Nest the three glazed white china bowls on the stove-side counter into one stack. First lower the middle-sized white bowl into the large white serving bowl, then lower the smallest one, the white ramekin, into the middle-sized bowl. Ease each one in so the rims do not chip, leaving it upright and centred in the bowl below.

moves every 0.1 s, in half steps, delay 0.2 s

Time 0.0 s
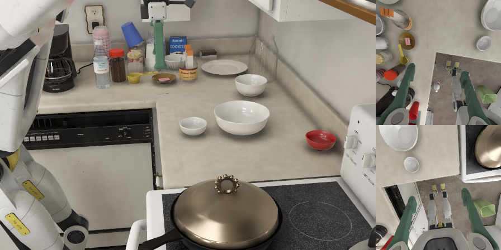C527 R478591537500600500510500401124e468499466 L466588653500600500510500401124e400493683

hold
E510496
E534487
E567475
E599463
E620455
E626452
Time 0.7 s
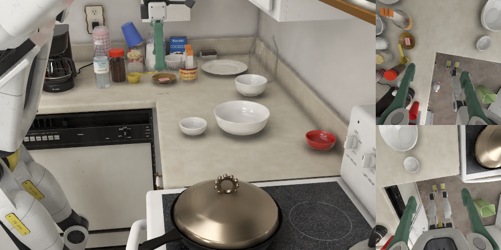C527 R478591537500600500510500401124e468499466 L466588653500600500510500401124e400493683

E615456
E589466
E554480
hold
hold
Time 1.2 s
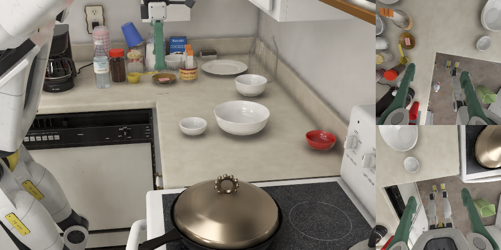C527 R478591537500600500510500401124e468499466 L466588653500600500510500401124e400493683

hold
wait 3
R500502500 L500502500
R500510500e509514500 L500510500e502506499
R500522500499500503500e518534499 L500522500499500503500e506516499
R502534499e525550500 L502534499e507528501
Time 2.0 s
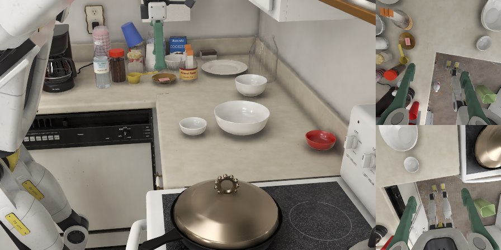C527 R478591537500600500510500401124e468499466 L466588653500600500510500401124e400493683

R503542501e527558499 L503542501e504538502
R500548500e527564499 L501548502e503544505
R498550501e528566500 L498550501e504548507
R500542500e521558500 L499542498e502544503
R500542500e516554500 L499542498e502544503
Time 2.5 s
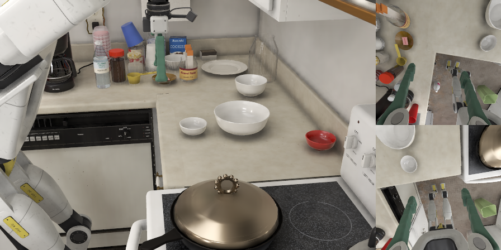C527 R478602537499600500510500401124e474513465 L466598653498600500510500401124e402501684

R499542498e513548499 L500540500e502544503
R500538500e509542500 L500538500e501540502
R500536500e507540501 L500538500e501540502
R498536501e507538501 L498536501e499540503
R500534500e504536500 L498534501e498538501
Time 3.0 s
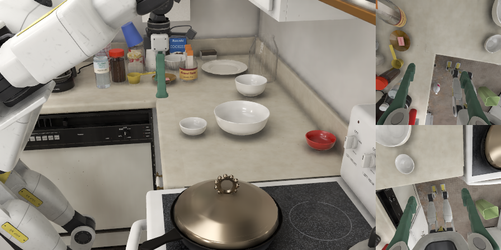C527 R478613537499600500510500401124e479527465 L466610653499600500510500401124e402513685

R500536500e506538499 L500536500e500538500
R500540500e507540501 L500540500e501540502
R500540500e507540501 L500540500e501540502
R500540500e506540499 L500540500e501540502
R500540500e506540499 L500540500e499540503
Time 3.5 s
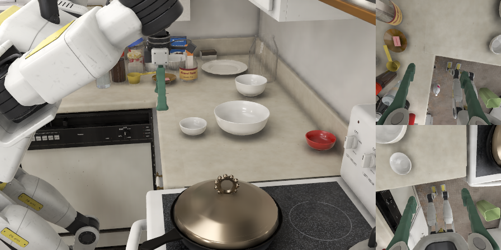C527 R478623537499600500510500401124e481538465 L466620653499600500510500401124e402524686

R500540500e506540499 L500540500e498538501
R500542500e507542501 L500542500e498538501
R500542500501500497500e507542501 L500542500502500499500e499540503
R500538500e506538499 L500538500e498538501
R500528500e502532499 L500528500e495532499
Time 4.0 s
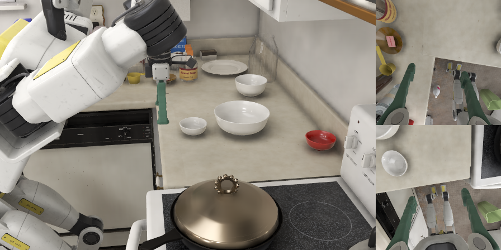C527 R478635537499600500510500401124e483549465 L466631653499600500510500401124e402535686

R500516500e500522500 L500516500499500498500e494520497
R500506500 L500506500
hold
hold
hold
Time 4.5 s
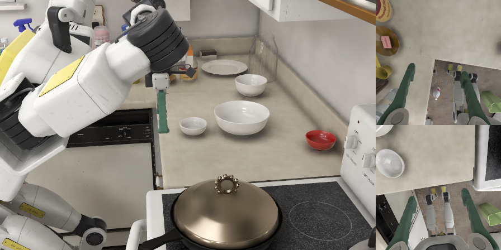C527 R478641537500600500510500401124e483556465 L466638653500600500510500401124e401542686

hold
E497499
E481494
E451486
E418476
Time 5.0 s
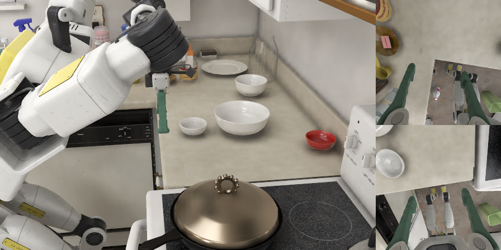C527 R478641537500600500510500401124e483556465 L466638653500600500510500401124e401542686

E394469
E388466
E401470
E432480
hold
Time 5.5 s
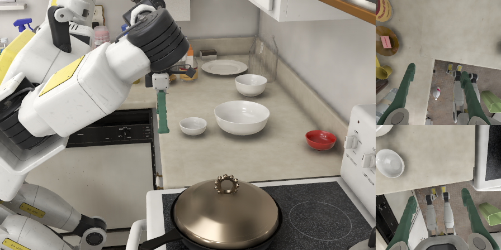C527 R478641537500600500510500401124e483556465 L466638653500600500510500401124e401542686

hold
hold
hold
hold
hold
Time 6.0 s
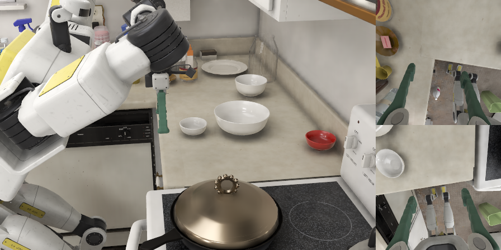C527 R478641537500600500510500401124e483556465 L466638653500600500510500401124e401542686

L506500500500502500500
L514502502501506498493
L526502505502512494500
L536504507503516493486
L547504507502522490500
L557504504502526490492
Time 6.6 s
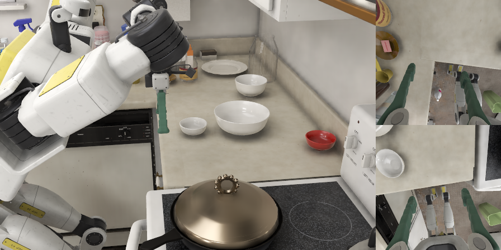C527 R478641537500600500510500401124e483556465 L469638654502600500506500400120e403541685

L560504506503526488500
L562504507504528486492
L562504507504530486500
L564504508504528486491
L564506508504528486500
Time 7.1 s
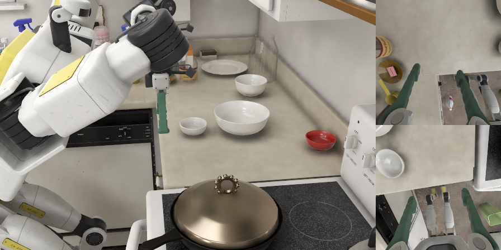C527 R478641537500600500510500401124e483556465 L484639655511599501482503402096e409541683

L564506508504530486491
L566504508504530486500
L564504508504528486492
L564504508504528484500e521518507
L562504507504528486491e522530516
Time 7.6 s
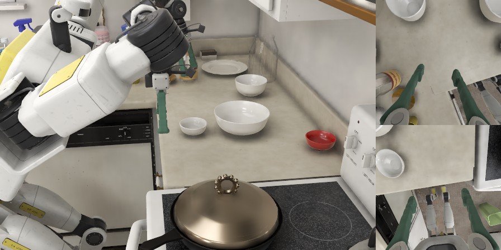C527 R478641537500600500510500401124e483556465 L502640658523597500456510411079e416543682

L562504507504528486500e522530514
L562504507504528486491
L562502507504530486500
L563502505504530486492
L562504507504528486500
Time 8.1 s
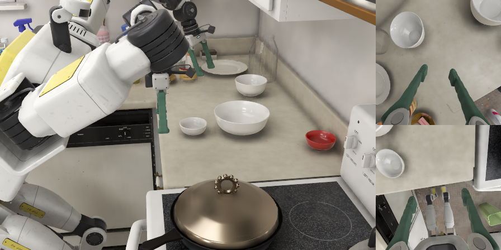C527 R478641537500600500510500401124e483556465 L519642660533594495436519426056e423549684

L562504507504528486492
L560504506502526486500
L556504506503526488495
L548504505503522488500
L540504502502518490500
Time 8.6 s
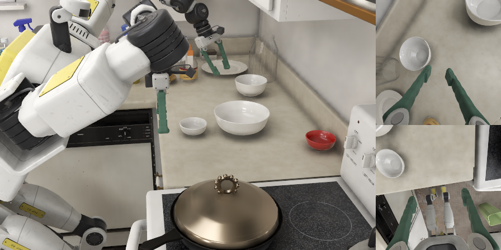C527 R478641537500600500510500401124e483556465 L536642661542590488421529446041e430553683

L527504503500512494500
L516502503500508496500
L508500501
L502500501501500498497
hold
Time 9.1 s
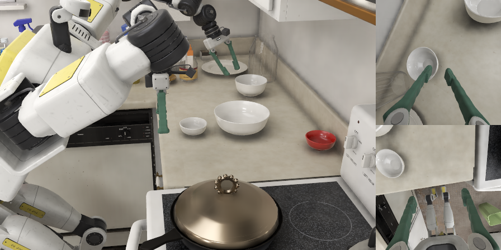C527 R478641537500600500510500401124e483556465 L545643662545587482416536460036e435556682

hold
hold
hold
hold
L500504500
L502508501
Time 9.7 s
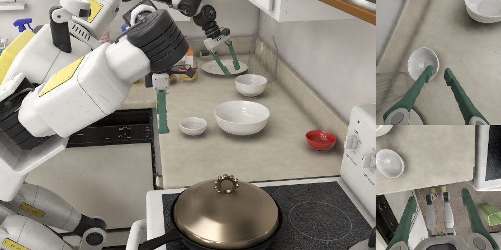C527 R478641537500600500510500401124e483556465 L546643662546587482416536460033e435556682

L504516500499500502500
L508522501
L511526500
L511528500
L510528502
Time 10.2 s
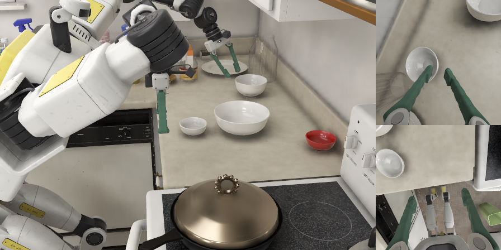C527 R478641537500600500510500401124e483556465 L547647662545587482416535460033e437558682

L512528503499500502489
L511530500
L512528498
L511526500
L508522501
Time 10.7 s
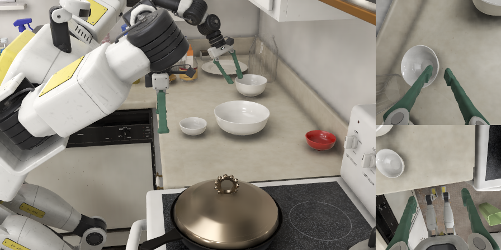C527 R478641537500600500510500401124e483556465 L550654663544588482415534459032e442562681

L506516502
L504508502
L502504501
hold
hold
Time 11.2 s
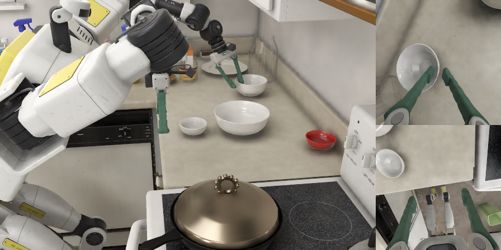C527 R478641537500600500510500401124e483556465 L552659663544588482415535459022e444565681

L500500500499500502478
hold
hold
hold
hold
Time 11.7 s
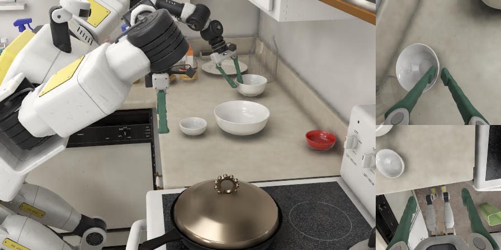C527 R478641537500600500510500401124e483556465 L552660663544588481415534459009e445565680

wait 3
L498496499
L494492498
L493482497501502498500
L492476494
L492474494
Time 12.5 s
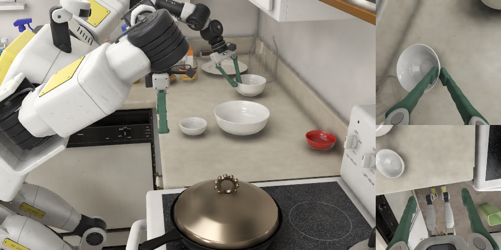C527 R478641537500600500510500401124e483556465 L551659663543588481415533459005e444565680

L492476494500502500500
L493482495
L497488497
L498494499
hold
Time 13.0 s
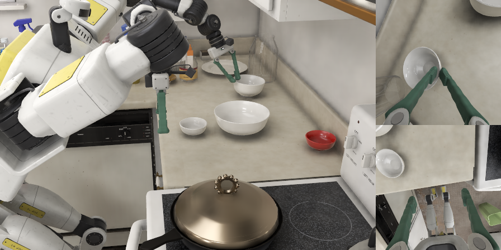C527 R478641537500600500510500401124e483556465 L549653661544588481415535461008e441561681

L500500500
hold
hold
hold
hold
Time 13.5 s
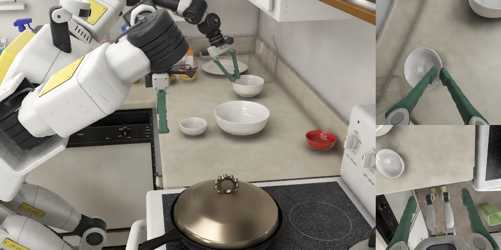C527 R478641537500600500510500401124e483556465 L549652661544588481415534461006e441561681

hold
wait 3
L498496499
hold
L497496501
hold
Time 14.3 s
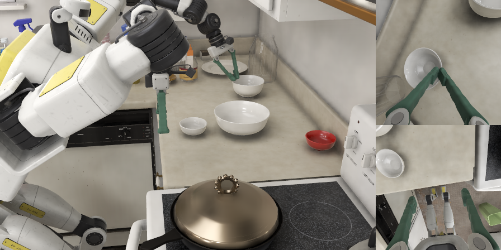C527 R478641537500600500510500401124e483556465 L549652661544588481415534461000e441560681

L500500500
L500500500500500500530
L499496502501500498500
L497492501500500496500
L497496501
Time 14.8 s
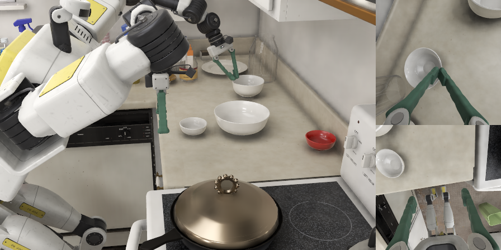C527 R478641537500600500510500401124e483556465 L548652661544588481415534461000e440560681

L497502501
L500508500
L500510500
L502514501
L502518501
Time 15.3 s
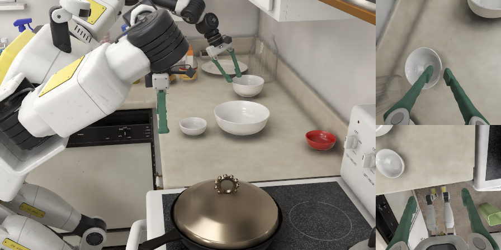C527 R478641537500600500510500401124e483556465 L548652661546587481415536461030e439560682

L502522501
L500526500
L502528501
L502526501
L502520501
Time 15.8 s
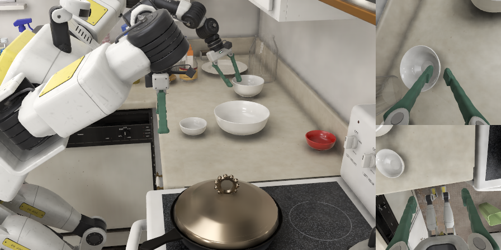C527 R478641537500600500510500401124e483556465 L548657662545587481415536461030e440563683

L500514500
hold
hold
L500500500500500500470
hold
hold
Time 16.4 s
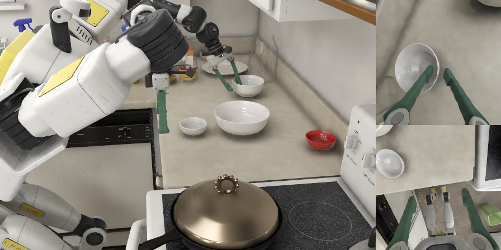C527 R478641537500600500510500401124e483556465 L549661662546587481415536461030e442565683

hold
hold
hold
hold
hold
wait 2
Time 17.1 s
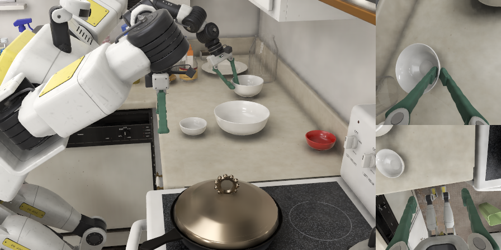C527 R478641537500600500510500401124e483556465 L549661662546587481415536461006e442565683

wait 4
L500498500
L501496498
L501492498
L501490498
L500488500
L500488500
L499490502
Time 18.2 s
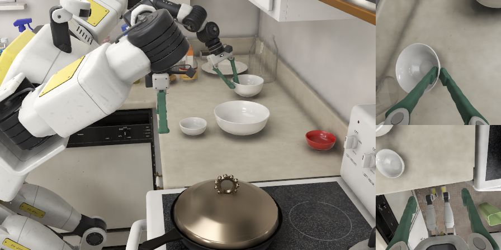C527 R478641537500600500510500401124e483556465 L549660661545587481415535461005e442565683

L499492502
L499496502501500498500
L500498500
hold
hold
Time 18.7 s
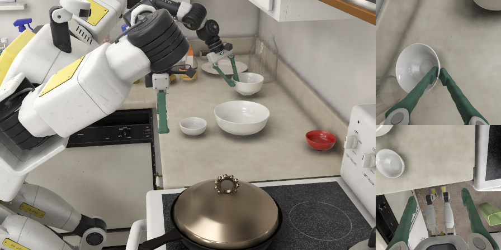C527 R478641537500600500510500401124e483556465 L549659662545587481415536461005e441564683

L499496497
L497494492
L495490487
L494488482501502498500
L492486477501506498500
L488484473500508500500
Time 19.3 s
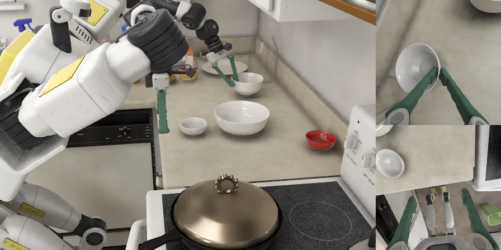C527 R478641537500600500510500401124e483556465 L548657660546587481415536461005e441563682

L485484470500508500500
L484484467500508500500
L484482465501510498500
L483482463498514499500e491496505
L482478460498516499500e492504509
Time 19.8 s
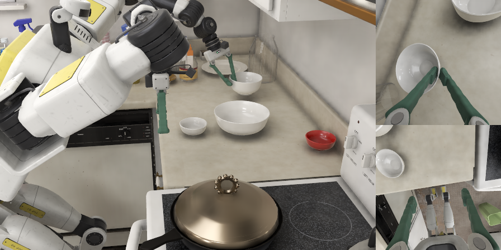C527 R478641537500600500510500401124e483556465 L544654652544587478413536467005e439560682

L481476457500518500500e495498502
L483474454500518500500
L484472450501518498500
L483474452501518498500
L483474454500518500500
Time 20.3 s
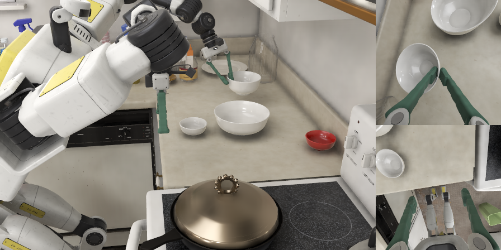C527 R478641537500600500510500401124e483556465 L540648640540587471408536481005e437558682

L485474454500518500500
L487474453501518498500e503494493
L487474453498516499500e504504500
L486476455498516499500e506500496
L488480456498516499500
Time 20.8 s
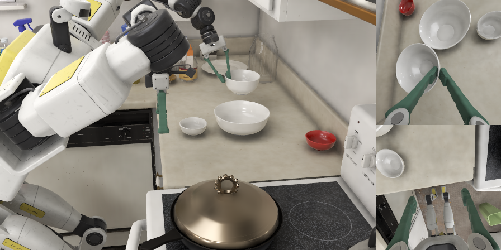C527 R478641537500600500510500401124e483556465 L536641627535587465407536497005e437555679

L492486453500514500500
L492492451501512498500e514502487
L492494451501512498500e518512494
L492496451498512499500
L495496450498512499500
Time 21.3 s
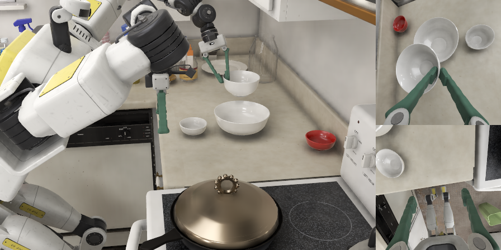C527 R478641537500600500510500401124e483556465 L533637614529587461407536509005e440554676

L492498451498512499500e519506486
L492498451499510497500e519514491
L494498458499508497500e517510490
L495500465500506500500e515502485
L499500467498506499500e515502485
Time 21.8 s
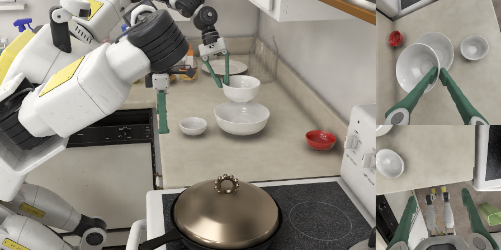C527 R478641537500600500510500401124e483556465 L531637601525587458409536519005e445556673

L499504467498506499500e519514491
L500506470499504497500e520524498
L498510475501504498500e522530500
L496512479e519528501
L498510484e514524502
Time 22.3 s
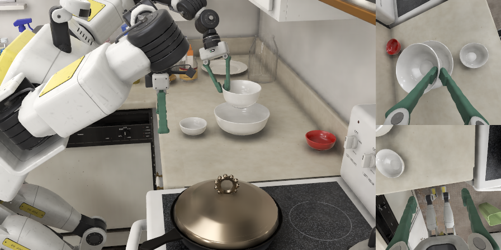C527 R478641537500600500510500401124e483556465 L531638592523587456410536523005e450558670

L498512488e511518500
L499514493e507516503
L500514494
L500514496
L499510497
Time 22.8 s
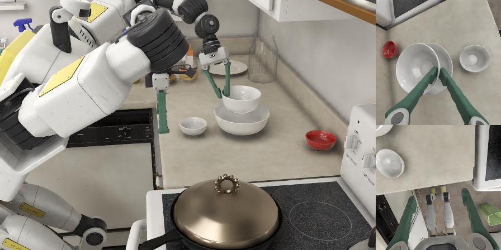C527 R478641537500600500510500401124e483556465 L530642589523587456410536524005e454564670

L500506500
L500502500
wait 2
L498500499
L498502499
L500504500
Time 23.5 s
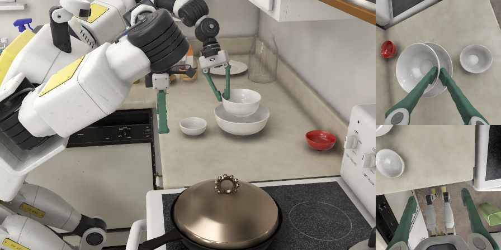C527 R478641537500600500510500401124e483556465 L531645588523587456410536524005e455566670

L502506501e506512500
L503510499500498500500e508516501
L503512499e507512499
L502514501499498502500e507514499
L502516501499498502500e508518501
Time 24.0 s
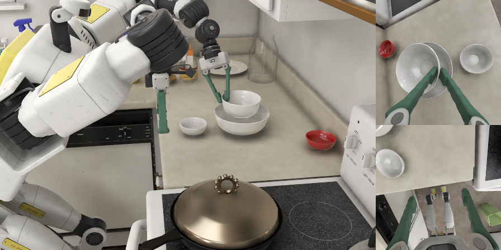C527 R478641537500600500510500401124e483556465 L531646588523587456410535524005e456568670

L503516499500496500500e508518501
L503516499e508520501
L501516498500498500500e511526500
L503516499499498502500e510526502
L503516499500498500500e509522499
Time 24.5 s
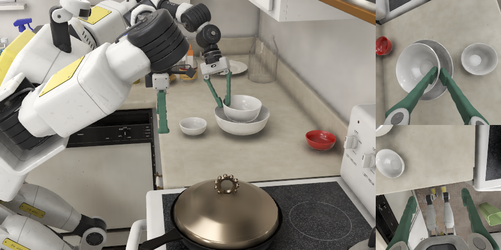C527 R478641537500600500510500401124e483556465 L531651588522588457408534522005e458572670

L503514499500496500500e508524501
L501512498e508526501
L503512499500498500500e509524499
L502510501500498500500e507520499
L502508501e505518498
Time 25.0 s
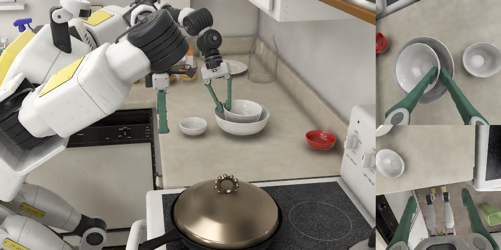C527 R478641537500600500510500401124e483556465 L532655587522588458407532519005e461579671

L500506500500500500500e504516502
L500502500
hold
hold
hold
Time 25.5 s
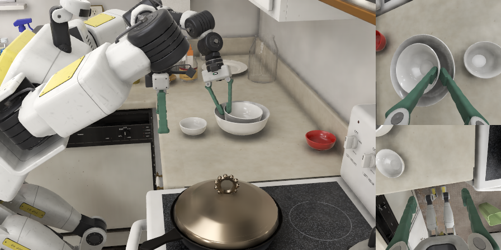C527 R478641537500600500510500401124e483556465 L533658588521588458407531519005e462583670

L500500500
hold
L500502500
hold
hold
L500500500
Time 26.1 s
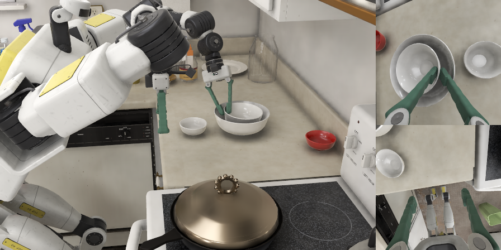C527 R478641537500600500510500401124e483556465 L533658588521588459407531519005e462583670

hold
hold
L498500499
hold
L500502500
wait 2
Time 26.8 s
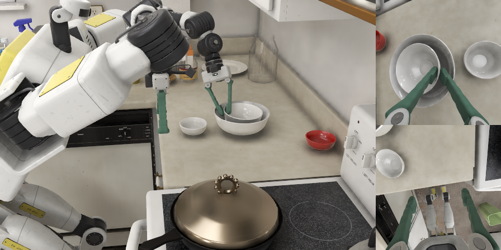C527 R478641537500600500510500401124e483556465 L532658587522588458407532519005e462584671

hold
L500502500500498500514
L500502500500498500507
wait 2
L500500500
hold
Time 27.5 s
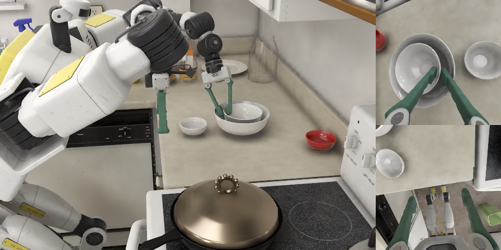C527 R478641537500600500510500401124e483556465 L533659587522588458407532518012e462584671

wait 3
L499498502
L498494504e498504504
L496490505
L495486507
L497484507
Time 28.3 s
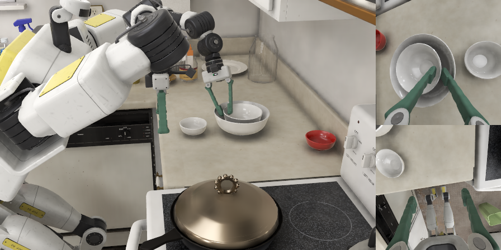C527 R478641537500600500510500401124e483556465 L533658588522588459407532518013e462584671

L497484507
L498482506499502502537
L495480507
L494480508500500500500
L493480512
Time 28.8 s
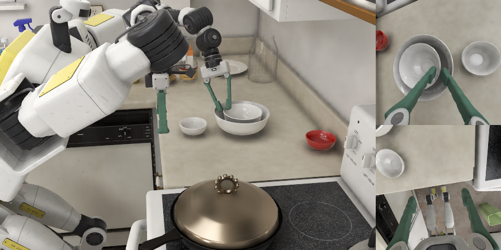C527 R478641537500600500510500401124e483556465 L531654589522588458407531519013e461582672

L492478514
L489476521
L484474528
L482470538e477494523
L481470546
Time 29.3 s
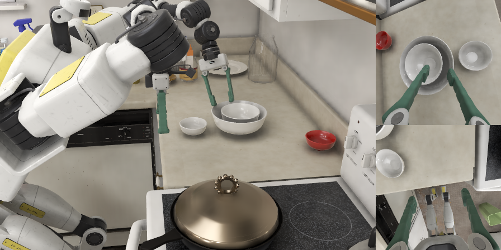C527 R478641537500600500510500401124e483556465 L529648593522588458407531518050e457579675

L478472552
L477472555
L478474556
L478482556
L481488559
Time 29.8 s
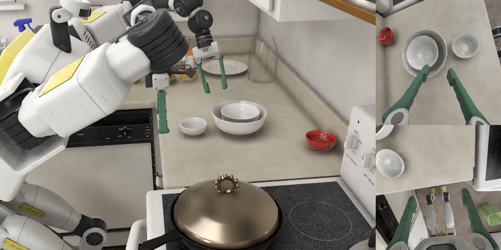C527 R478641537500600500510500401124e483556465 L524640606522588458407532518050e448576683

L483492565
L485494572
L484496574
L484494574e460492522
L484494574e458480517
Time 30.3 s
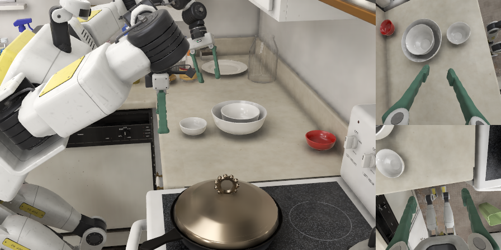C527 R478641537500600500510500401124e483556465 L519637623522588458407532518050e438576691

L486494570502500501500
L486498564
L488500554e475490509
L491500542e478488506
L494496530
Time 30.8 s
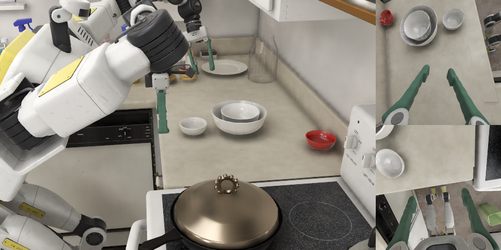C527 R478641537500600500510500401124e483556465 L514635642522588458407532519050e427574697

L496498520
L498500510
hold
L500500500
hold
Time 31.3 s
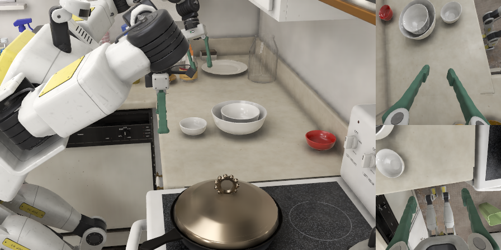C527 R478641537500600500510500401124e483556465 L513635650521588458407531519050e424572698

hold
R501500503500502500500
R503500503502506501497e492488499
R504500506502510501500e490484498
R505498509502512501494e492486499
R505500513503518503500e491486501
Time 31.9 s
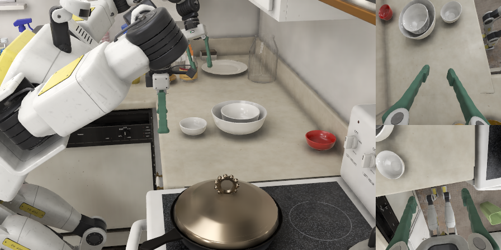C527 R479641537500600501507501400122e483555465 L513635650521588459407531519050e424572698

R508500517505522504496e487482499
R512500518506526502500e487482499
R511500520506528502495e489484500
R510500522507530503500e497496501
R511500524507532503495
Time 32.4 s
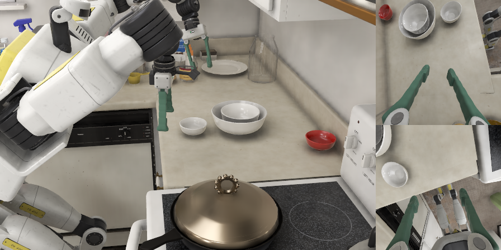C527 R481641541498600504487504401112e480551466 L513635650521589459407531519050e424572698

R514500523507532503500
R514502523507532503495
R514502523507534503500
R512502523507534505496
R511504524507532505500
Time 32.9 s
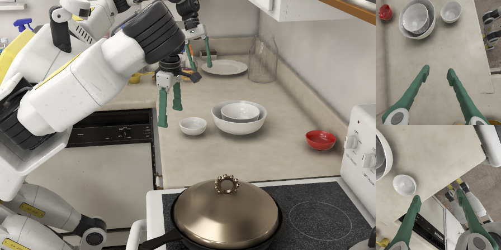C527 R484641548497599511458509410099e481553466 L513635650521589459407531519050e424572698

R513504525507532503495
R513504525506534502500
R514504523506534502495
R512504523507534503500
R512504523507534503495
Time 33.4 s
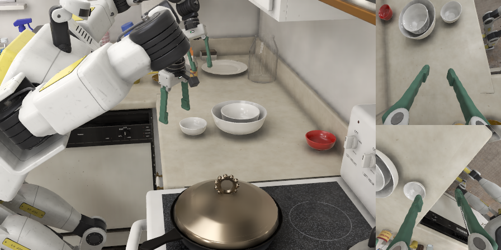C527 R488642554498598517431511428088e484557468 L513635650521589459407531519050e424572698

R514506523507534503500
R513506525507534503495
R513508525507532505500
R514508523505532504495
R514510523506534502500
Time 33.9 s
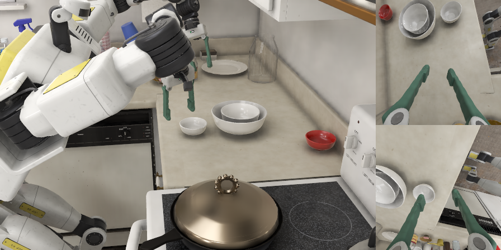C527 R491644561501597524412512454076e487561469 L513635650521589459407531519050e424572698

R513512525507534503495e504510510
R513510525507534503500
R514510523507534503495
R514512523507532503500
R514514523507532503496
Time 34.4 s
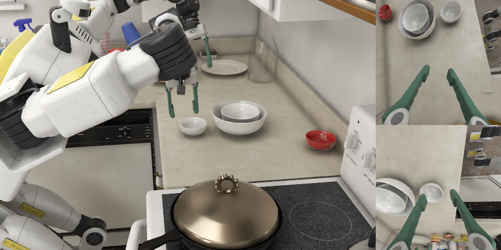C527 R495646568505596528402510485063e488565473 L513635650521589459407531519050e424572698

R515514521506534502500
R515514521506534502495
R514516523507532503500
R514516523507532503496
R513514521506532502500
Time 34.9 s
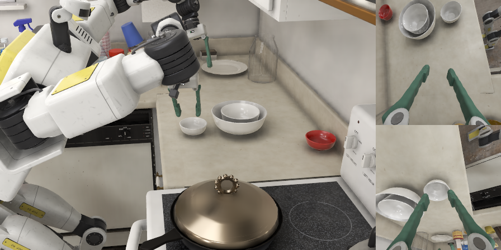C527 R499650574512594531402506517052e490569477 L513635650521589459407531519050e424572698

R511514520506530502496
R510512517506526502500
R511510515506522502500
R508508512504518502500
R504506510502516501500
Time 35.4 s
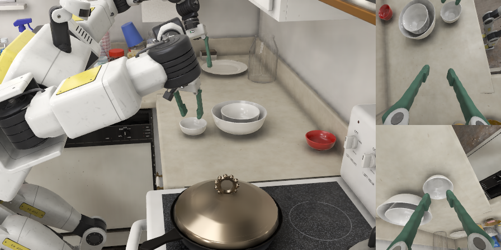C527 R502654579517593532410502543044e491573482 L513635650521589459407531519050e424572698

R503504508502510501500
R503502503502506501500
hold
hold
hold
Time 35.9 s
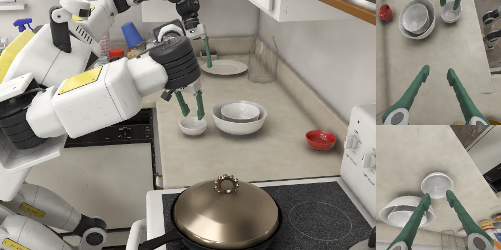C527 R503655581520593532415500553044e491575485 L513635650521588459407531519050e424572698

hold
R499504502
R499508502
R500516500
R500522500
R498526499
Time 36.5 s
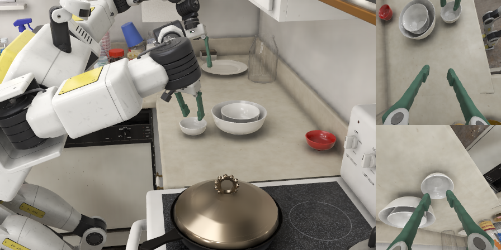C527 R503656581520593532415500553044e492576485 L513635650521588459407531519050e424572698

R498528499
R500526500
R499524502
R498518499
R498512499
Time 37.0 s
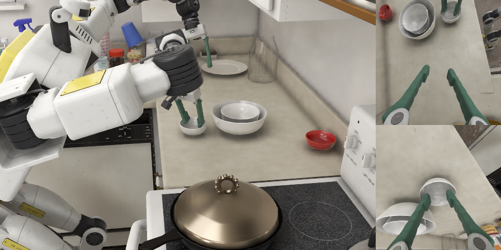C527 R503663581520593532415500553044e493580485 L513635650521589459407531519050e424572698

hold
R500502500500500500519
hold
hold
hold
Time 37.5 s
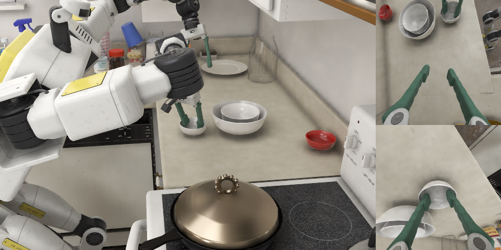C527 R503666581520593532415500553044e493582485 L513635650521588459407531519050e424572698

hold
hold
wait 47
R500496500
R500494500
R500492500e496486498
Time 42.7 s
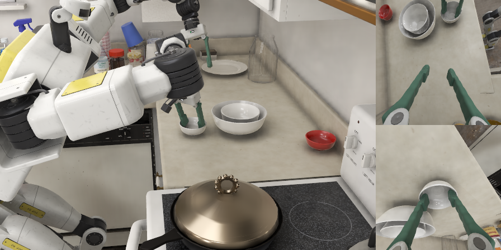C527 R503666581520593532415500553054e493582485 L513635650521588459407531519050e424572698

R500492500e496486498
R500492500e498494499
R500494500
R500496500
hold
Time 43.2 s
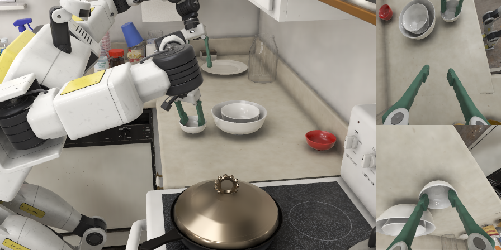C527 R503664581520593532415500553054e493580485 L513635650521588459407531519050e424572698

hold
hold
hold
hold
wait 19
R500496500
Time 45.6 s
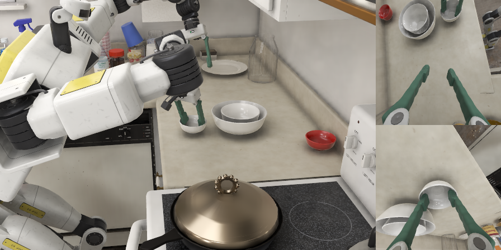C527 R503664581520593532415500553054e493580485 L513635650521588459407531519050e424572698

R500490500
R500484500
R502478501
R503470499
R503464499
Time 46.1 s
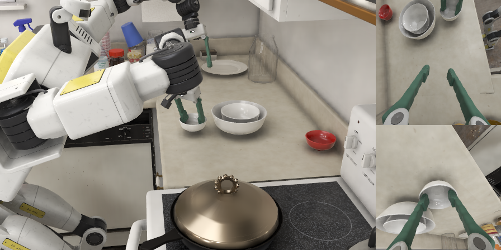C527 R503661581520593532415500553054e492578485 L513635650521588459407531519050e424572698

R503464499
R504464500
R506466500
R508466501e487466499
R513468501e481454499
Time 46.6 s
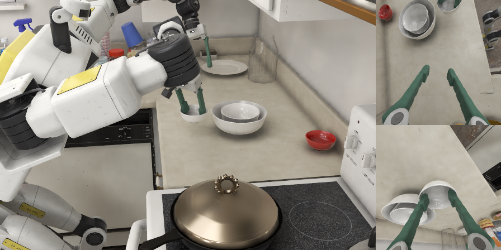C527 R504652581520593532415500553054e491573485 L513635650521588459407531519050e424572698

R516468503e484464502
R519474501
R523478503
R527484503
R533488503
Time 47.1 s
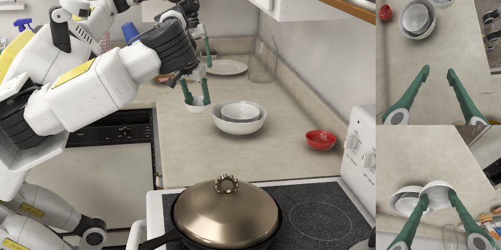C527 R508644582520593532415500553054e487565485 L513635650521588459407531519050e424572698

R542492505
R547494507
R550496506
R548496505
R548498505
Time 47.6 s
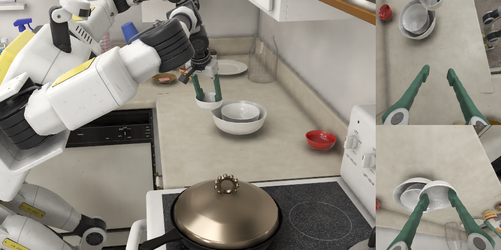C527 R519641583519593532415500553054e487565487 L513635650521589459407531519050e424572698

R545500506
R545504506
R545506506
R542508505
R536508502
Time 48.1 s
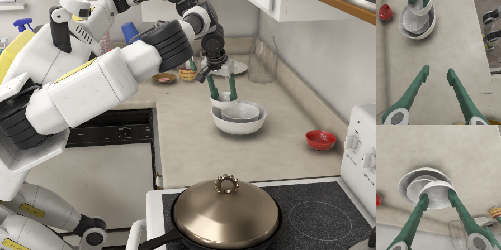C527 R532642585519593532415499553054e487567492 L513635650521589459407531519050e424572698

R529510504
R525512502
R521516502
R516518503
R514520502
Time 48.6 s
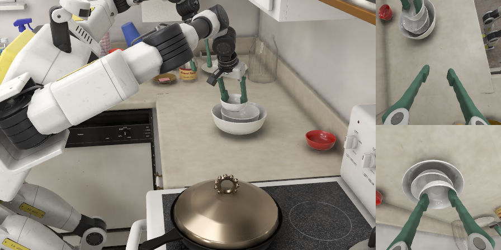C527 R540645585519593532415500553054e487570498 L513635650521589459407531519050e424572698

R514518502
R513518501
R509522499
R507524499
R505522498
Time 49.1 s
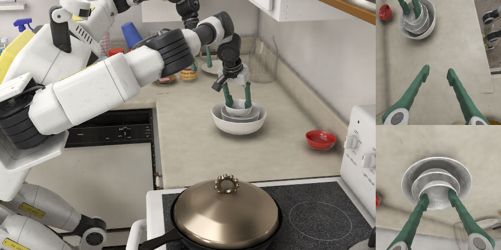C527 R544650586519593532415500553054e487574500 L513635650521589459407531519050e424572698

R504520500
R504520502
R501518503
R500516500
R498512499
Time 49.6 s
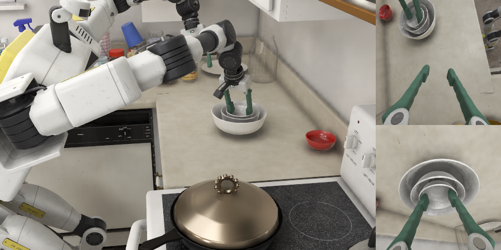C527 R545657586520593532415500553054e489577500 L513635650521588459407531519050e424572698

R498510499
R500506500
hold
R500500500
hold
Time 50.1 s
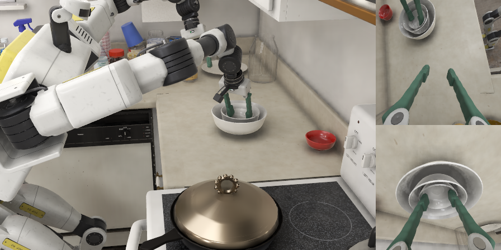C527 R545659586520593532415500553054e489579500 L513635650521588459407531519050e424572698

hold
hold
R500500500
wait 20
R502502501
hold
R502504501
R502504501e504514502
Re504514502
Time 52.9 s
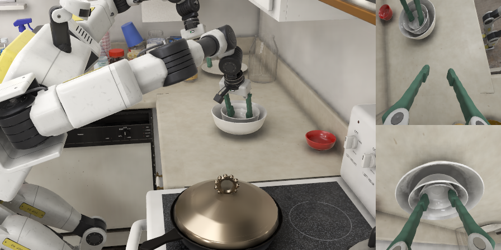C527 R546660586520593532415500553054e489580500 L513635650521588459407531519050e424572698

R500502500
R500502500
R500504500
hold
hold
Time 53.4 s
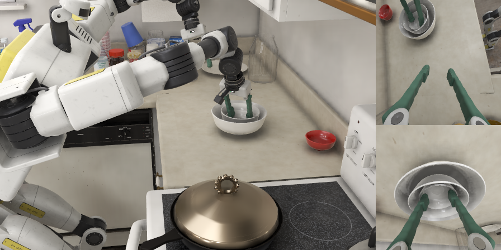C527 R546661586520593532415500553054e490582500 L513635650521588459407531519050e424572698

R500500500
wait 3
R499500502
hold
hold
R498500499500500500490
R498500499500500500490
R500500500500500500490
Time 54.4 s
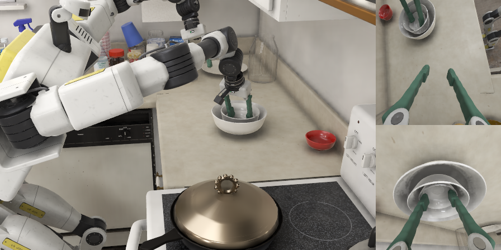C527 R546661586520593532415500553054e490582501 L513635650521588459407531519050e424572698

R500500500500500500488
R500500500
hold
hold
hold
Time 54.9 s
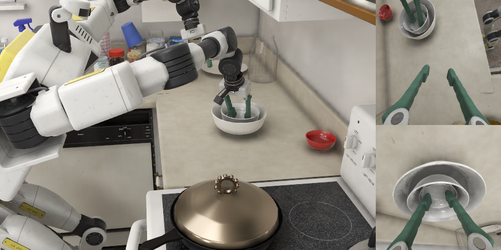C527 R546662586520593532415500553036e490582500 L513635650521588459407531519050e424572698

R499494497
R499488497
R498478495
R497470492
R495458491
R493450491
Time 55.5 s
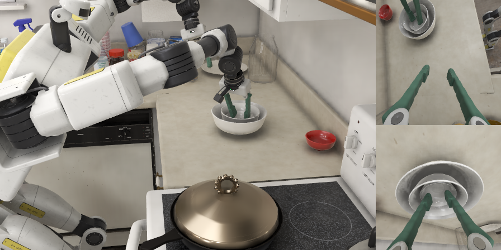C527 R545659586520593532415500553036e490581500 L513635650521588459407531519050e424572698

R490450487
R489456485
R486464481
R482470477
R473474471
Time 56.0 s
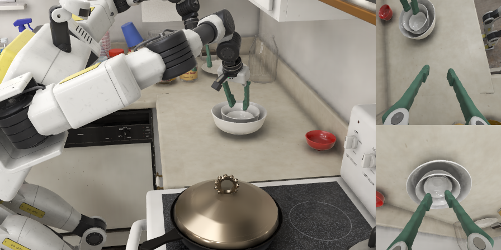C527 R543647583520593532415500553036e488573496 L513635650521588459407531519050e424572698

R467478464
R461480459
R458482456500500500540 L500500500500500500540
R456484455499500502540 L500500500500500500540
R454486455499500502540e492478442 L500500500500500500540
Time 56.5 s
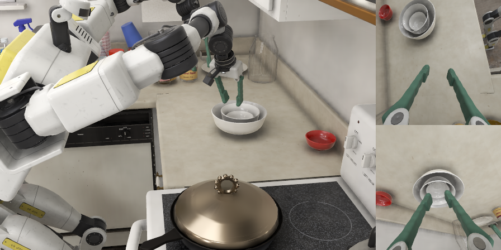C527 R536640574520593532415500553036e489568483 L513635650521588459407531519050e424572698

R453488452499500502540e490478441 L500500500500500500540
R452488449499500502540e491484440 L500498500500500500540
R452488445499498502540 L500498500500500500540
R450488440499498502540 L500500500500500500529
R451490440499500502540
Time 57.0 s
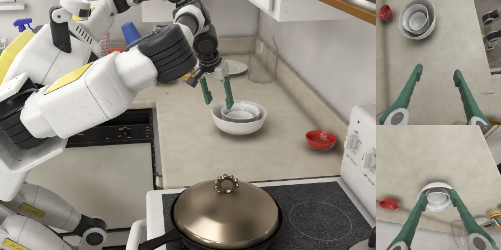C527 R523636561521592532415501553070e488564466 L513635650521588458407531519095e424572698

R456494445
R464496457
R474498469
R483500484
R490500493
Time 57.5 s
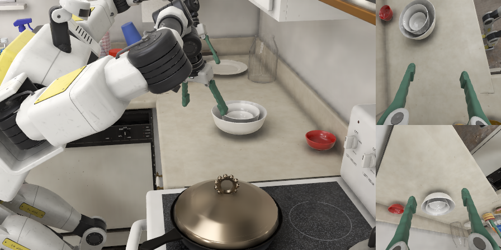C527 R511633546521592532415501553124e485563450 L513635650521588458407531519124e424572698

R497500497
hold
hold
hold
hold
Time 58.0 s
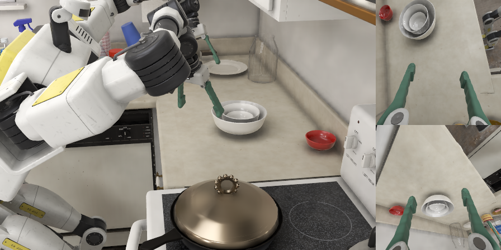C527 R508633544520593532415500553124e484563447 L513635650521588458407531519124e424572698

hold
hold
hold
hold
hold
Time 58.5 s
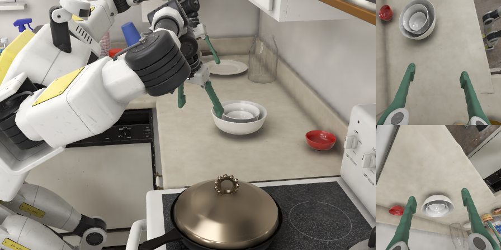C527 R509633544520593532415500553124e484563447 L513635650521588458407531519124e424572698

hold
hold
hold
hold
hold
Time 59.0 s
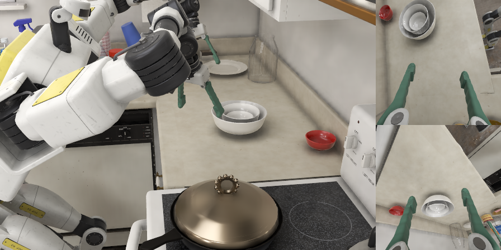C527 R509633544520593532415500553124e484563447 L513635650521588458407531519124e424572698

done
